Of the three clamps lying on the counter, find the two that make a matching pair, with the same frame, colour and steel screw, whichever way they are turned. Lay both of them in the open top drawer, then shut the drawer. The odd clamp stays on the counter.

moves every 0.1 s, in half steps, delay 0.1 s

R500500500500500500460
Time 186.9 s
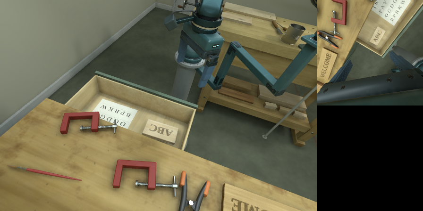C548 R530577351500600500458500591110

R498508495500498500460
R492518486498498501460
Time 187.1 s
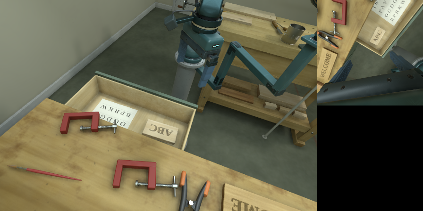C548 R530577351500600500458500591110

R485530476494492505500
R483540466488484508460
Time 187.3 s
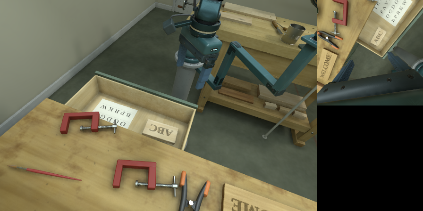C548 R529580349500600499457501590088

R481544462483476510470
R479544463482474513500
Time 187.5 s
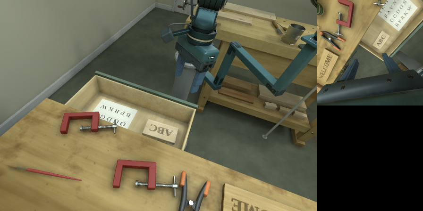C548 R527584345497600494450504587070

R479542463480472513500
R481542462480472513500
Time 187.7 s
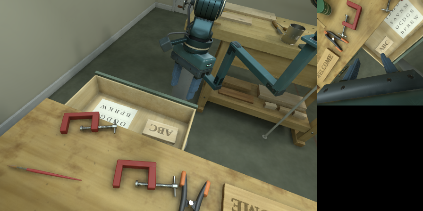C548 R524589341493599486442507581050

R482540464480472513500
R479544463480472513500
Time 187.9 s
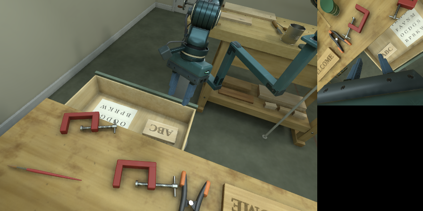C548 R522594337490597478433509574047

R479544463479472512500
R481542462479472512500
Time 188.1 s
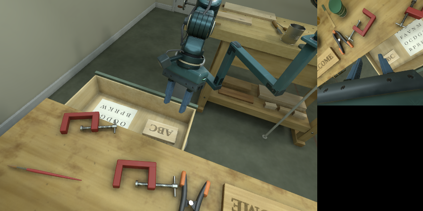C548 R520598334488595470425511565047

R483540462480472513500
R485542461480472513500
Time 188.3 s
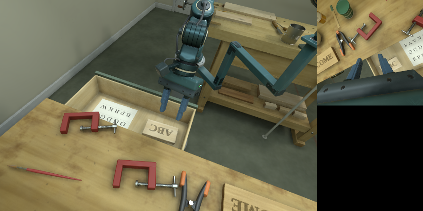C548 R518603329487591461418512556047

R484542459479472512500
R482540460479472512500
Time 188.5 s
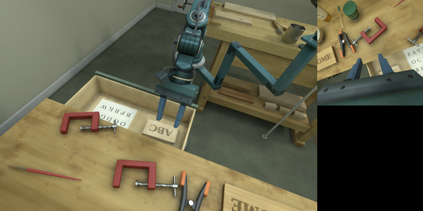C548 R516608325487588453412511546047

R485540461480472513500
R486540463480472513500
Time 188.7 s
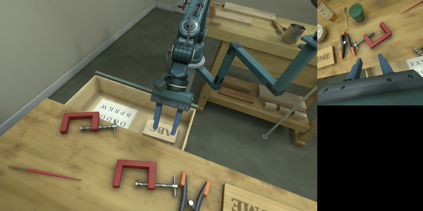C548 R514612321488583446407510536047

R486540463479472512500
R486538463479472512500
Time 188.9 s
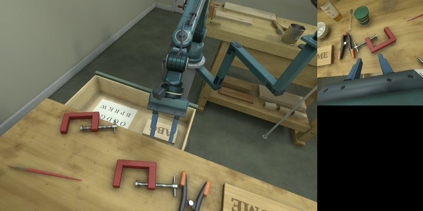C548 R513616317490578439403508525047

R487540460482474513500
R488540459483476510500
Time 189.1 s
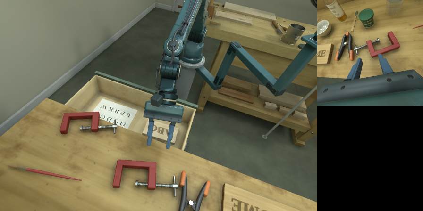C548 R511621312494573432401505514047

R491538465486482508500
R493532470491490504500
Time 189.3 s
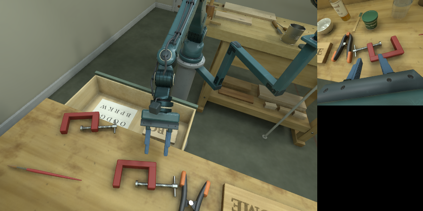C548 R510625308497569428400502506047

R497520479
R499508492500500500500
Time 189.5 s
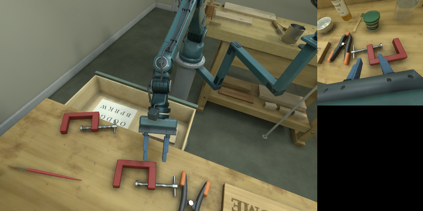C548 R509628305498567426400500503047

R499502498
hold
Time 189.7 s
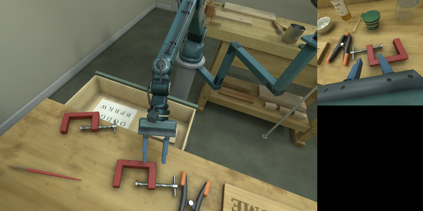C548 R509628305498567426400500503047

hold
R500502496
R500508489
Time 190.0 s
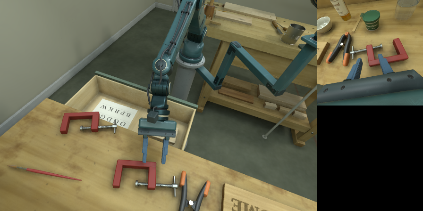C548 R509629305498567426400500503047

R500518480
R502528471
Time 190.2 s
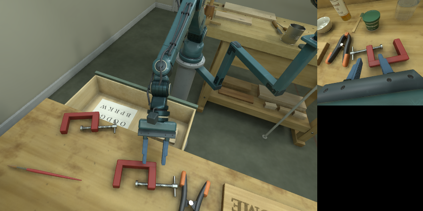C548 R509629304498567426400500503047

R501528469
R500524471
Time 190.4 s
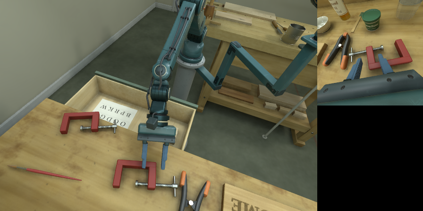C548 R509632300498567426400500503047

R498518477
R500514485
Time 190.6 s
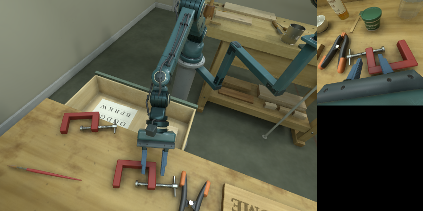C548 R509635297498567426400500503047

R500508491
hold
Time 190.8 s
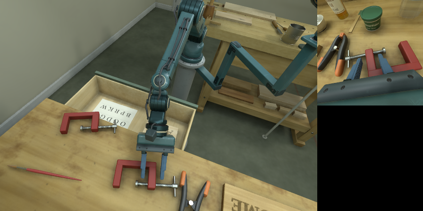C548 R509636296498567426400500503047

hold
R500500500501500502460
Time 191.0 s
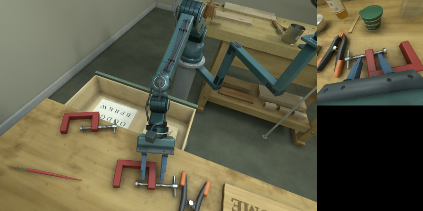C548 R509637295498567426400500503047

R500500500501500502460
R500500500500500500460
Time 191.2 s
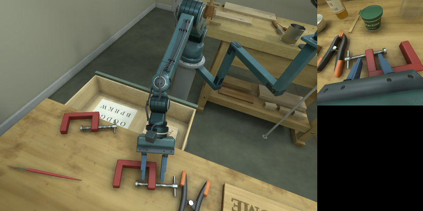C548 R509637295498567426400500503047

R498500501500500500463
hold
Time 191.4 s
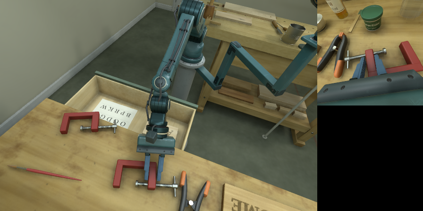C548 R509637295498567426400500503024

hold
R500500500
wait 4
R499490503
R500476504
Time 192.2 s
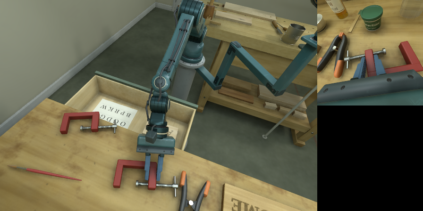C548 R509637295498567426400500503024

R499456507
R500446509
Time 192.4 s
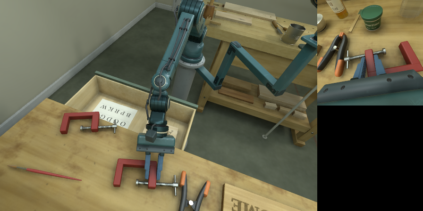C548 R509636296498568427400500503024

R497448508
R498462505
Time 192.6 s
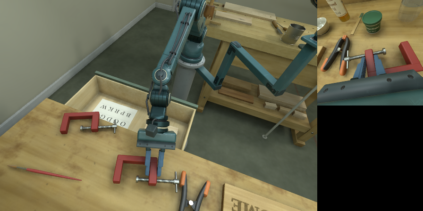C548 R509630297498568426400500503024

R497480503
hold
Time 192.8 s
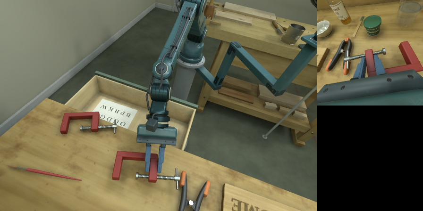C548 R508626297498568426400500503024

R500496500
hold
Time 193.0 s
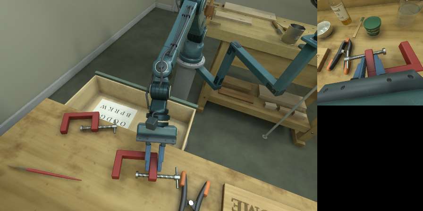C548 R508626297498568426400500503024

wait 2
R503496516
R507494534499502503500
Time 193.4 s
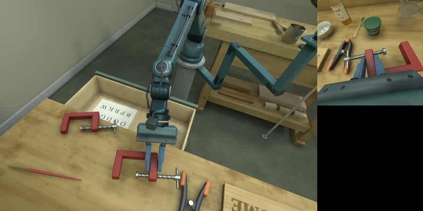C548 R508626298498568426400500503024

R512492561499506503500
R516492580500510500500
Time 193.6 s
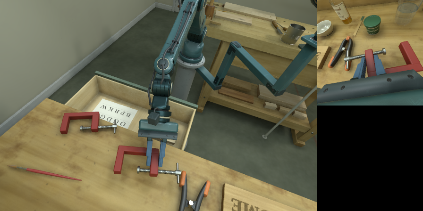C548 R509625302497567426400500504024

R520496594500512500500
R522502599500514500500
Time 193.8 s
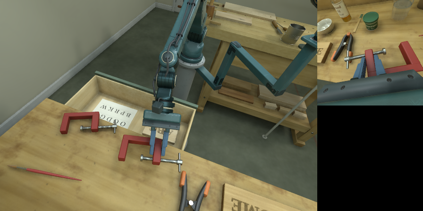C548 R511624312494567426400500509024

R524510603501514502500
R522520604501514502500
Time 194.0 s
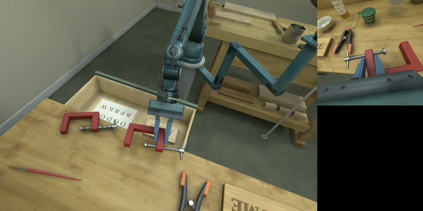C548 R514625323490567427401500514024

R518534599500516500500
R514548590502516499500
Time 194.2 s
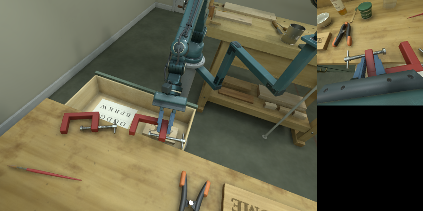C548 R517628334486567427402500519024

R507568569503512501500
R498588549501508502500
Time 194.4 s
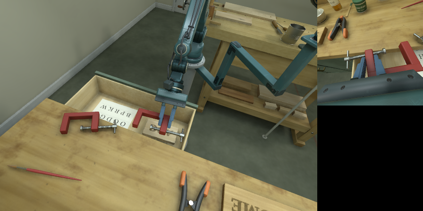C548 R518634343482567428403500525024

R485600520
R476598491
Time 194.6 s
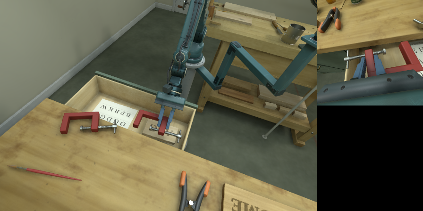C548 R518644347480567429404500527024

R471590465
R468584448
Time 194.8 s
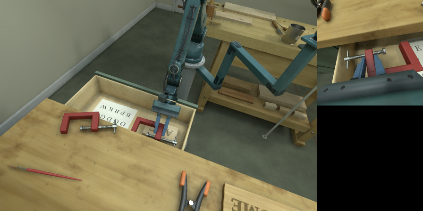C548 R515655344480567429404500527024

R470576437
R473568433
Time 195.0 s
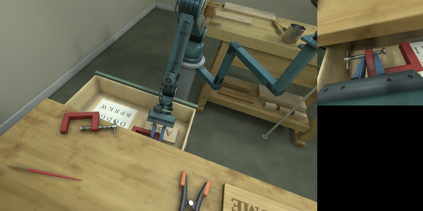C548 R511664338480567429404500527024

R478556440
R484542448
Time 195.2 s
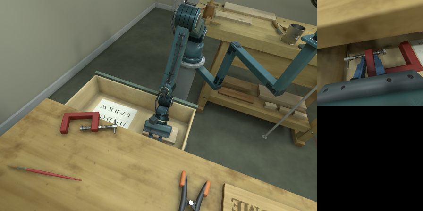C548 R508672331480567429404500527024

R488526464
R490516474
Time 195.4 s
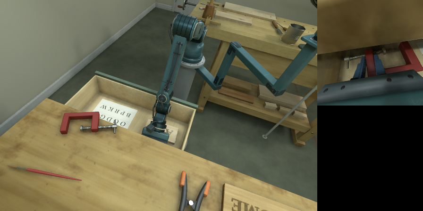C548 R507676326480567429404500527024

R493510484
R495504489
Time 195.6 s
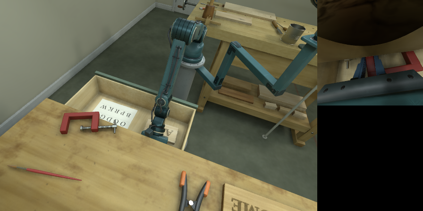C548 R506678324480568429404500527024

R498500495
hold
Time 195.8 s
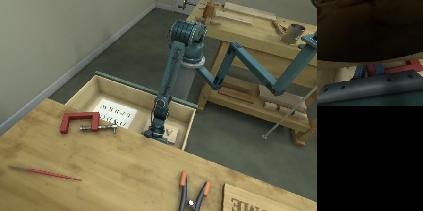C548 R505679323480567429404500527024

hold
hold
R500500500500500500523
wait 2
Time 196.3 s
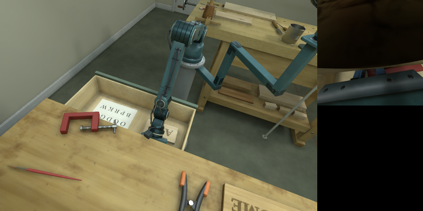C548 R505679322480567429404500527024

R501500502
hold
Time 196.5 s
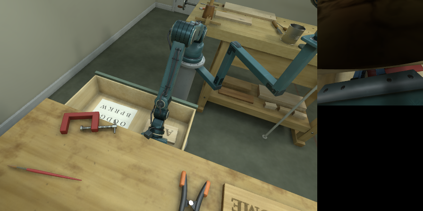C548 R505679322480567429404500527027

hold
hold
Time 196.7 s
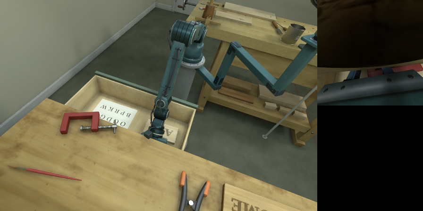C548 R505679322480567429404500527047

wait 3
R505490511
R508478523
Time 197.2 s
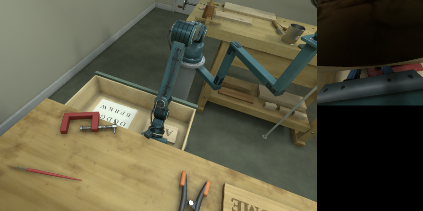C548 R505679323480567429404500527047

R510460542
R507444556
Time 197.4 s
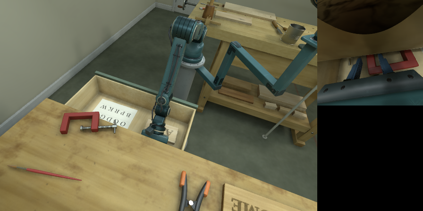C548 R506675326480567429404500527047

R495430562
R478424558502498499500
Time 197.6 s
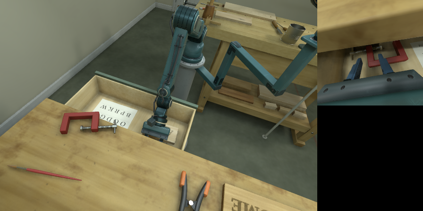C548 R507669333480567429404500527047

R464424551508494499500
R454424544515488500500
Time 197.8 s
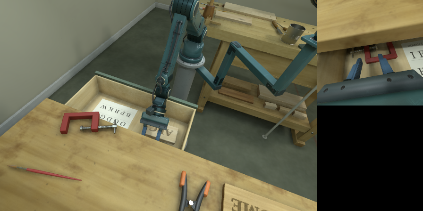C548 R504660339481568430404500526047

R448426541520482500500
R441428539523478498500
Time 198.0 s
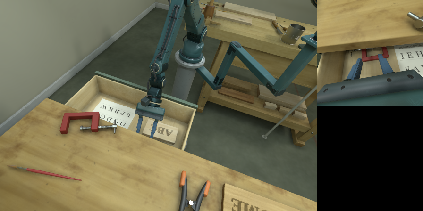C548 R499652344484573433402499521047

R435434531523478498500
R428436525523480498500
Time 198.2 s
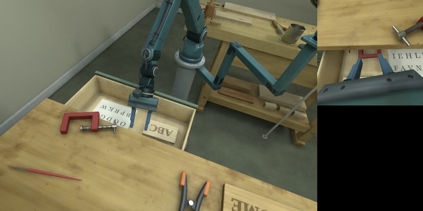C548 R493645348490578439401498513047

R422438522524480500500
R421440515524478500500
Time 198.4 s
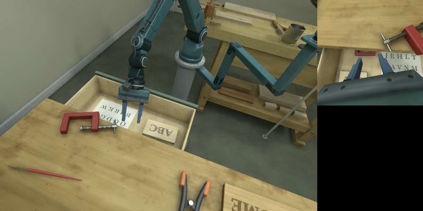C548 R485638350495583445400498505047

R417448511523480498500
R415456505523480498500
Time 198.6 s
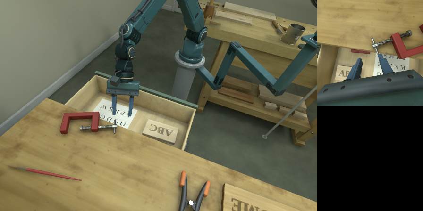C548 R476631352500588452400498497047

R413470497519484498500
R420484487515488500500
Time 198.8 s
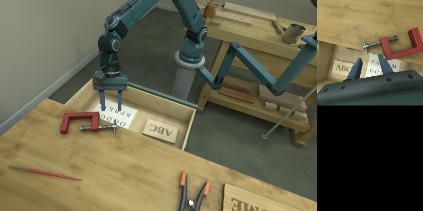C548 R467627352503591460401499489047

R438496484
R460502485503498501500
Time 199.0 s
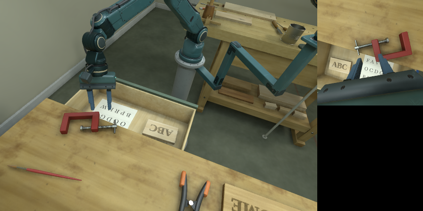C548 R459626351505593465401500485047

R480502489
hold
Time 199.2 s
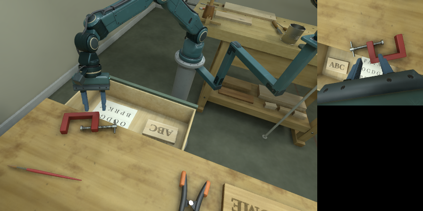C548 R455626350505594465401500485047

hold
hold
R498508496
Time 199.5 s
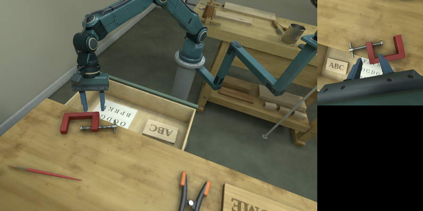C548 R455626350505594465401500485047

R497518493
R498532490
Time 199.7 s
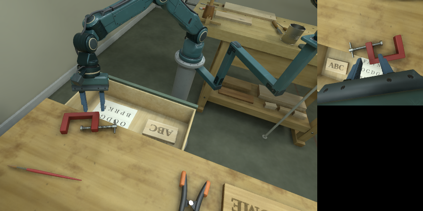C548 R455626349505593465401500485047

R499538487
R501538487499500498500
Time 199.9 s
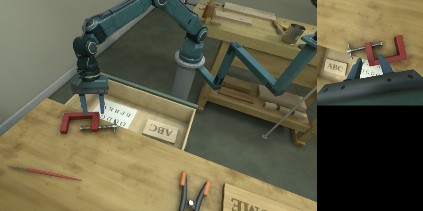C548 R454630348505594465401500485047

R501530487
R500524491
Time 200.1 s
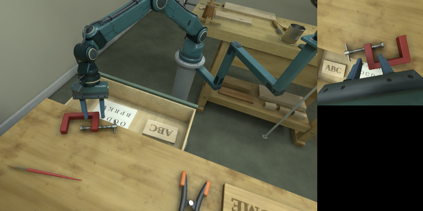C548 R454634347506593465401500485047

R502516495
R501508497
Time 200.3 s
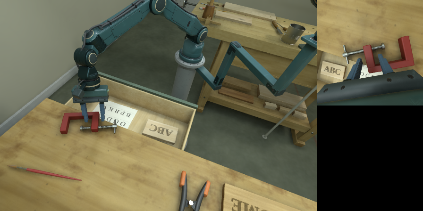C548 R454637346506593465401501485047

hold
hold
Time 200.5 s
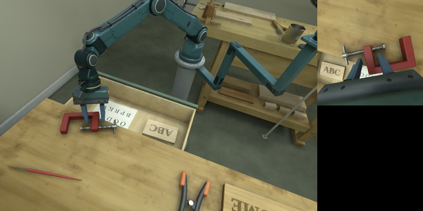C548 R455638345506593465401501485047

R500500500500500500460
R500500500500500500460
R500500500500500500460
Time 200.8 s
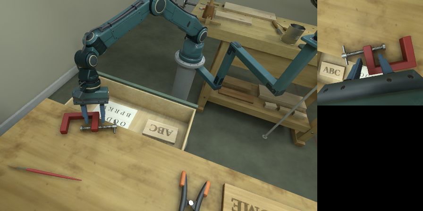C548 R455638345506593465401500485047

R500500500500500500463
hold
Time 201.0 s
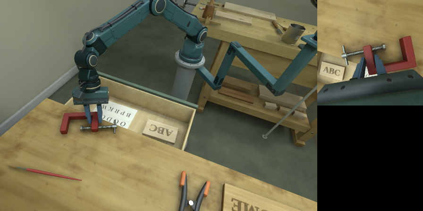C548 R455638345506593465401501485024

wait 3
R501490502
R502476504
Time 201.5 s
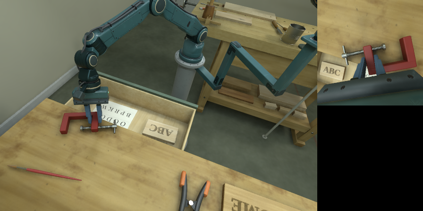C548 R455638345506593465401501485024

R502456505
R502446505
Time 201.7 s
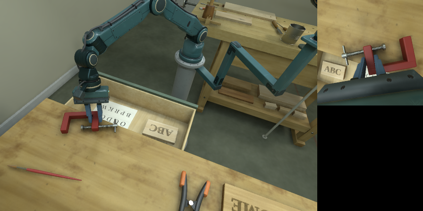C548 R455636346506593465401501485024

R504448505
R503464503
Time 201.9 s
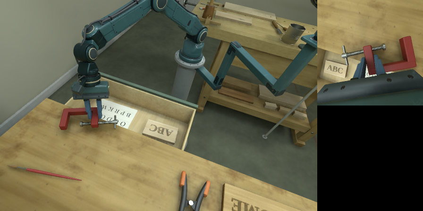C548 R455631346506593465401501485024

R501480502499500503500
hold
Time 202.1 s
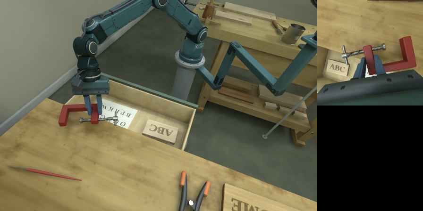C548 R456627347506593465401501485024

hold
hold
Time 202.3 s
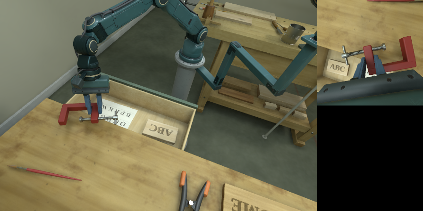C548 R456626347506593465401501485024

R513494505
R529494511499502503500
R553494520499508503500
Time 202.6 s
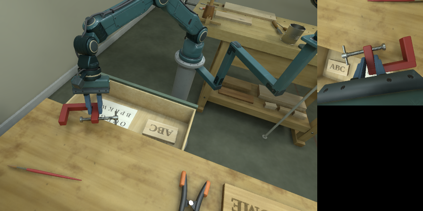C548 R457626347506593465401501485024

R572496529500516500500
R588498535500520500500
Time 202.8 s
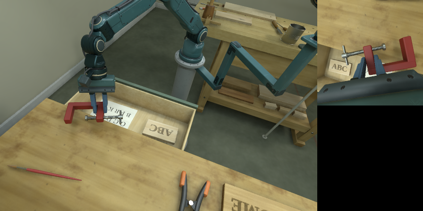C548 R462626349504593464401500488024

R595504537500522500500
R594516530500522500500
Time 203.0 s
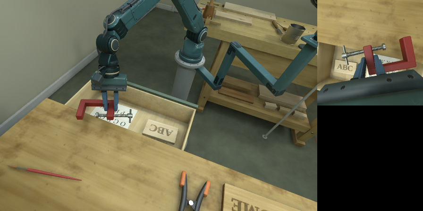C548 R472626353502593464400500496024

R594526524500524500500
R592538514500524500500
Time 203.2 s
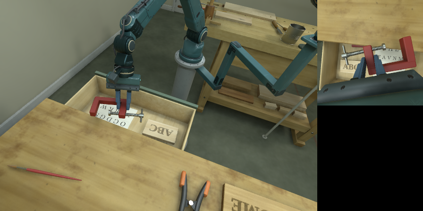C548 R482628356499593464400500504024

R589546502501522502500
R584558491500522500500
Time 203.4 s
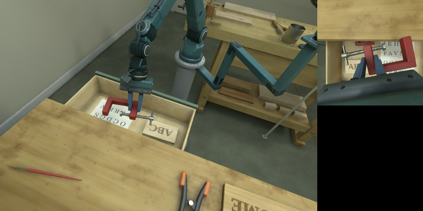C548 R492632357495593464401500514024

R575564482500520500500
R565570473500512500500
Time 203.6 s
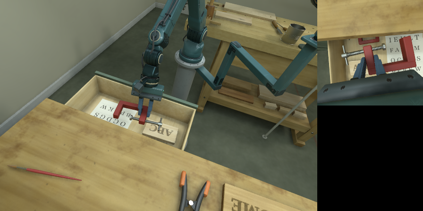C548 R501639356492593464402500522024

R557572466
R546576460
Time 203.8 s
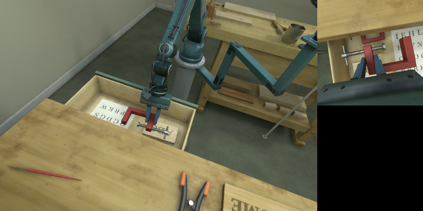C548 R508647353491593465404501527024

R536580458501500502500
R524578465
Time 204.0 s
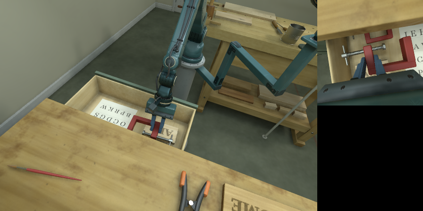C548 R513655349491593465404501527024

R517578479
R506564493
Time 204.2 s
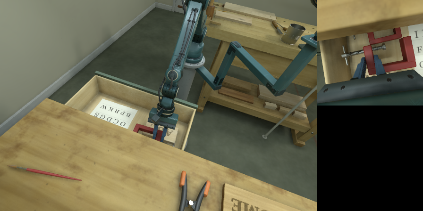C548 R516664344491593465404501528024

R500548500
R496532502
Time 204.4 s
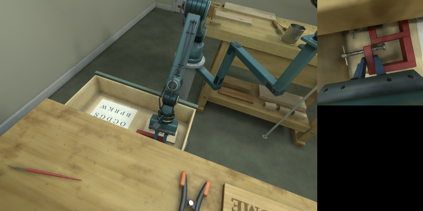C548 R517672343491593465404501528024

R496522502
R498514501
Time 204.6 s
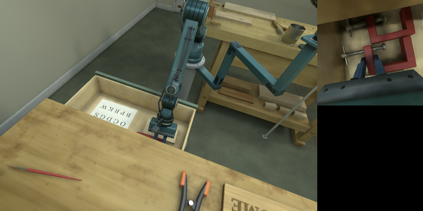C548 R517676343491593465404501528024

R498506501
R498502501
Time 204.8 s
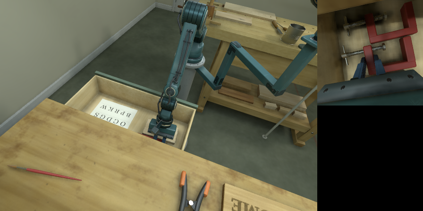C548 R517678343491593465404501528024

hold
hold
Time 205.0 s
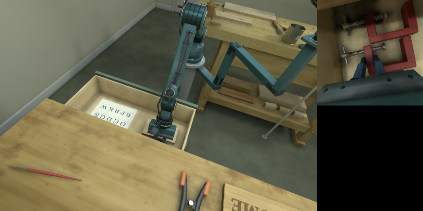C548 R517679344491593465404501528024

hold
R500500500500500500523
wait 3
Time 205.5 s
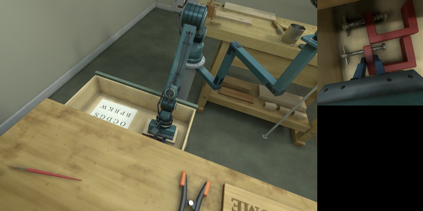C548 R517679343490593465404500528024

hold
hold
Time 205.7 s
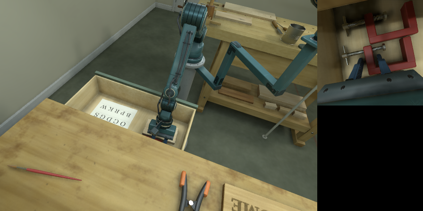C548 R517679343490593465404500528047

hold
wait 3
R500484504
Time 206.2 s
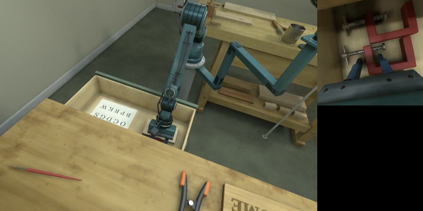C548 R517679343491593465404501528047

R500468509
R497452519
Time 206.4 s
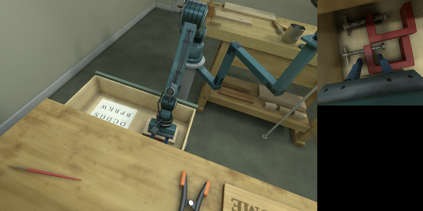C548 R517677344491593465404501528047

R496444535502500499500
R487444558504502498500
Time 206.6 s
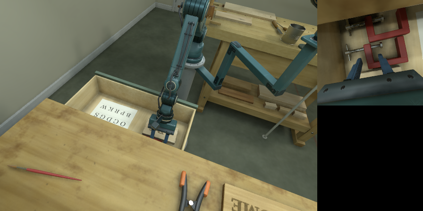C548 R516671347491593465404501528047

R477448580504502498500
R473452593505502498500
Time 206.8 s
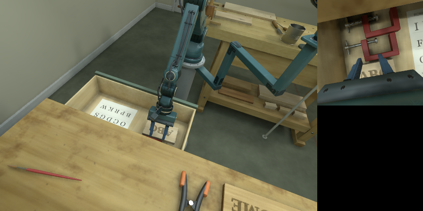C548 R515665354491594467404501528047

R473454593506504499500
R473456593506504499500
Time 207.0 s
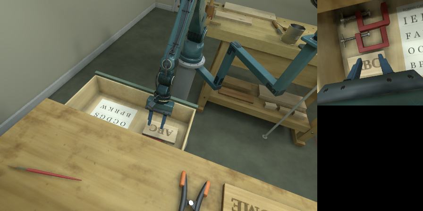C548 R512660364491594468404501529047

R474458595508502499500
R472460595507502497500
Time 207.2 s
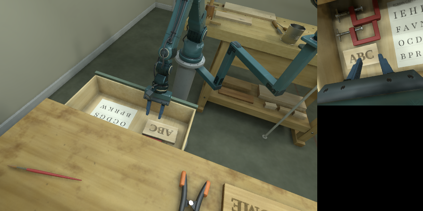C548 R509655374491595470405500530047

R471460596505504498500
R469464597506504499500
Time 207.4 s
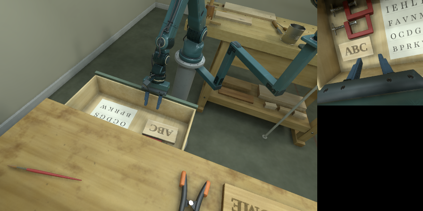C548 R506651385492596473405501531047

R467466598508502499500
R468472600508502499500
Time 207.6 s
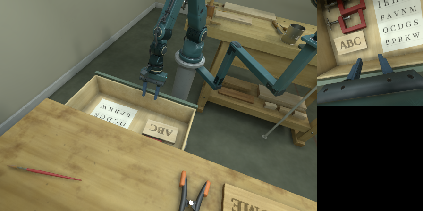C548 R503647395492596475405500532047

R470482599506504499500
R475504586506504499500
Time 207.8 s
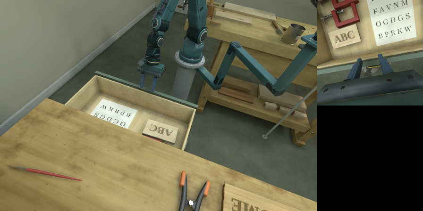C548 R500644406492597477406500533047

R480526568
R486552543504502498500
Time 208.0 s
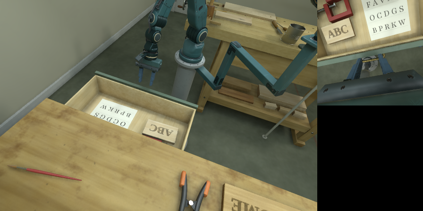C548 R498645415492597479406500534047

R494566520
R498560505
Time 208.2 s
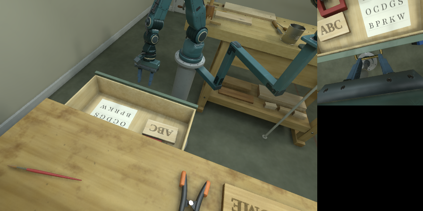C548 R497652419493598480406501535047

R500542500
R499520498
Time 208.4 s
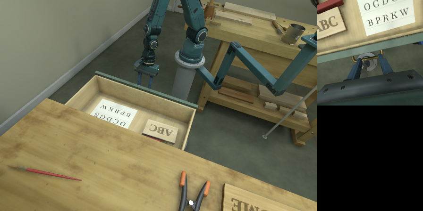C548 R497658419493598480406501535047

hold
hold
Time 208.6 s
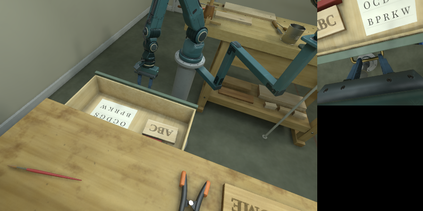C548 R496659419493598480406500535047

R500500500
R499500498
R497500488
R493500479
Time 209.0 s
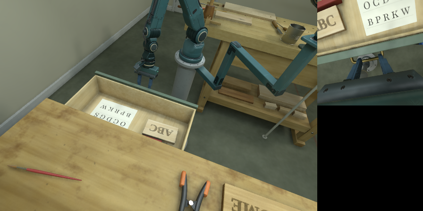C548 R496659419493598480406500535047

R489500470498500501500
R487500460495500502500
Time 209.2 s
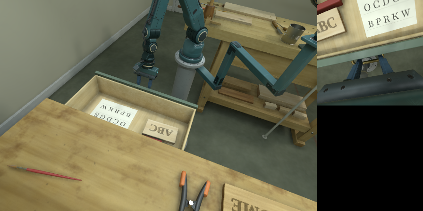C548 R496659417493598480406500535047

R478502440489500505500
R473502429484500507500
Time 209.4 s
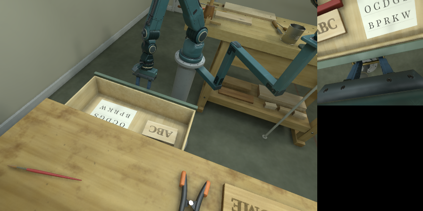C548 R494659413492597479406500535047

R470502417477500508500
R467502412475500509500
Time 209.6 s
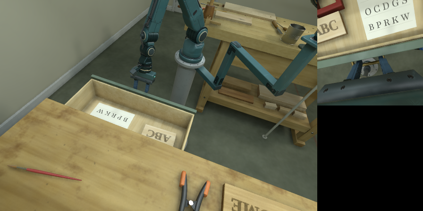C548 R492659406490596474406500535047

R467500405475500509500
R467498405475500509500
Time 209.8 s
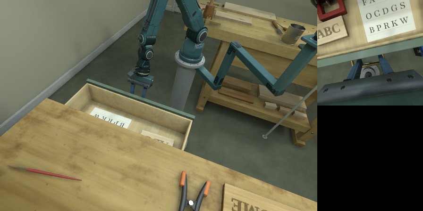C548 R488660397487593466406500535047

R467496407475500509500
R469498406475500509500
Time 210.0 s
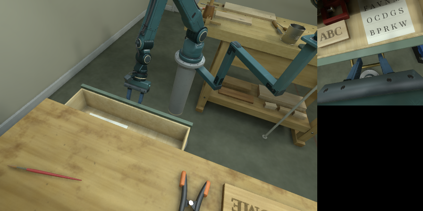C548 R484660387484589458406500535047

R468500405475500509500
R470502404475500509500
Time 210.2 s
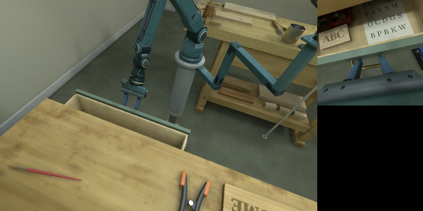C548 R481660377481585450406500535047

R471502410477500508500
R472502418479500507500
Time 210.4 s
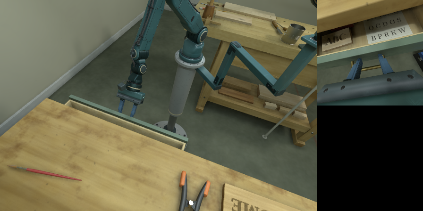C548 R477660367478579442406500535047

R476502432485500505500
R478502442488500503500
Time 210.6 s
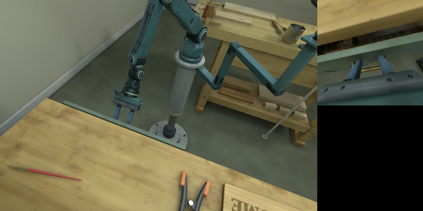C548 R474660358476573436406500535047

R483500453
R488500464
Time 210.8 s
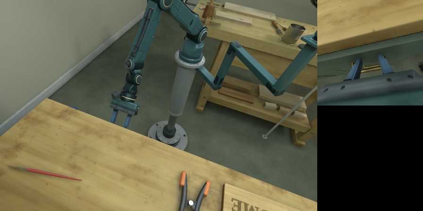C548 R471660351475570433406500535047

R490500474
R494500481
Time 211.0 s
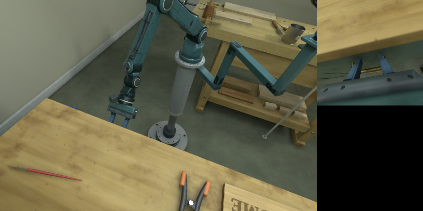C548 R470660347475570433406501535047

R495500489
hold
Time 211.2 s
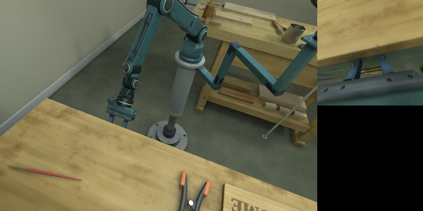C548 R469660345475570433406501535047

hold
R501492506499500503540
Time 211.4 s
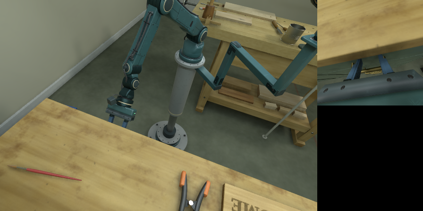C548 R469660345475570433406501535047

R504482520499500503540
R514472546500500500540
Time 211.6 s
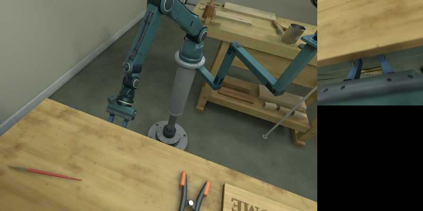C548 R470659346475570433406500535047

R520460565500500500540
R524454573500500500540
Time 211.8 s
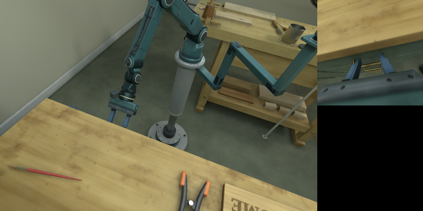C548 R471655352475570433406500535063

R524456568500500500536
R519466553
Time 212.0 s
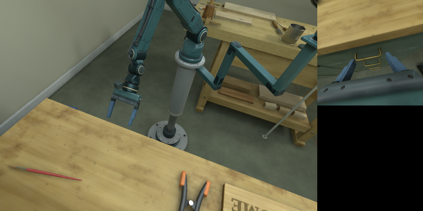C548 R474650360475569433406500535087

R513480534
R505492517
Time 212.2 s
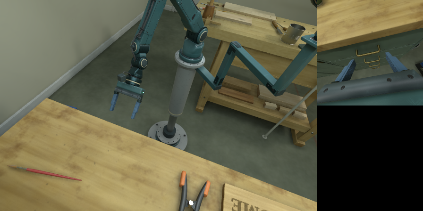C548 R476647364474569433406500535099

hold
hold
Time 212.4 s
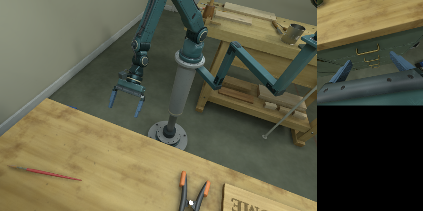C548 R477646366474569433406500535110

hold
hold
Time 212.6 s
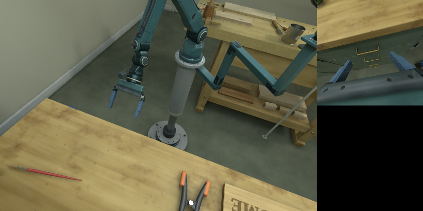C548 R477646366475569433406500535110

hold
hold
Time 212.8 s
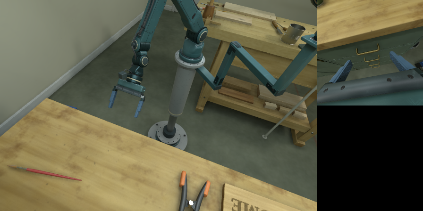C548 R477646366475570433406500535110

hold
hold
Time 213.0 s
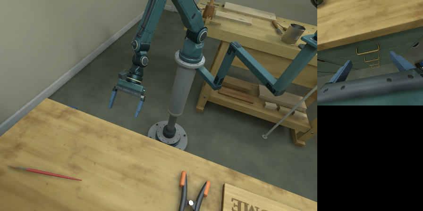C548 R477646366475570433406500535110

hold
hold
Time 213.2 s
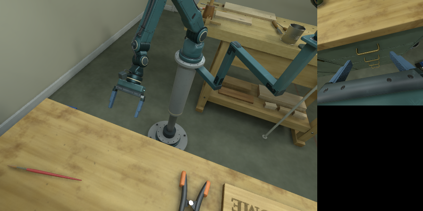C548 R477646366475570433406500535110

done
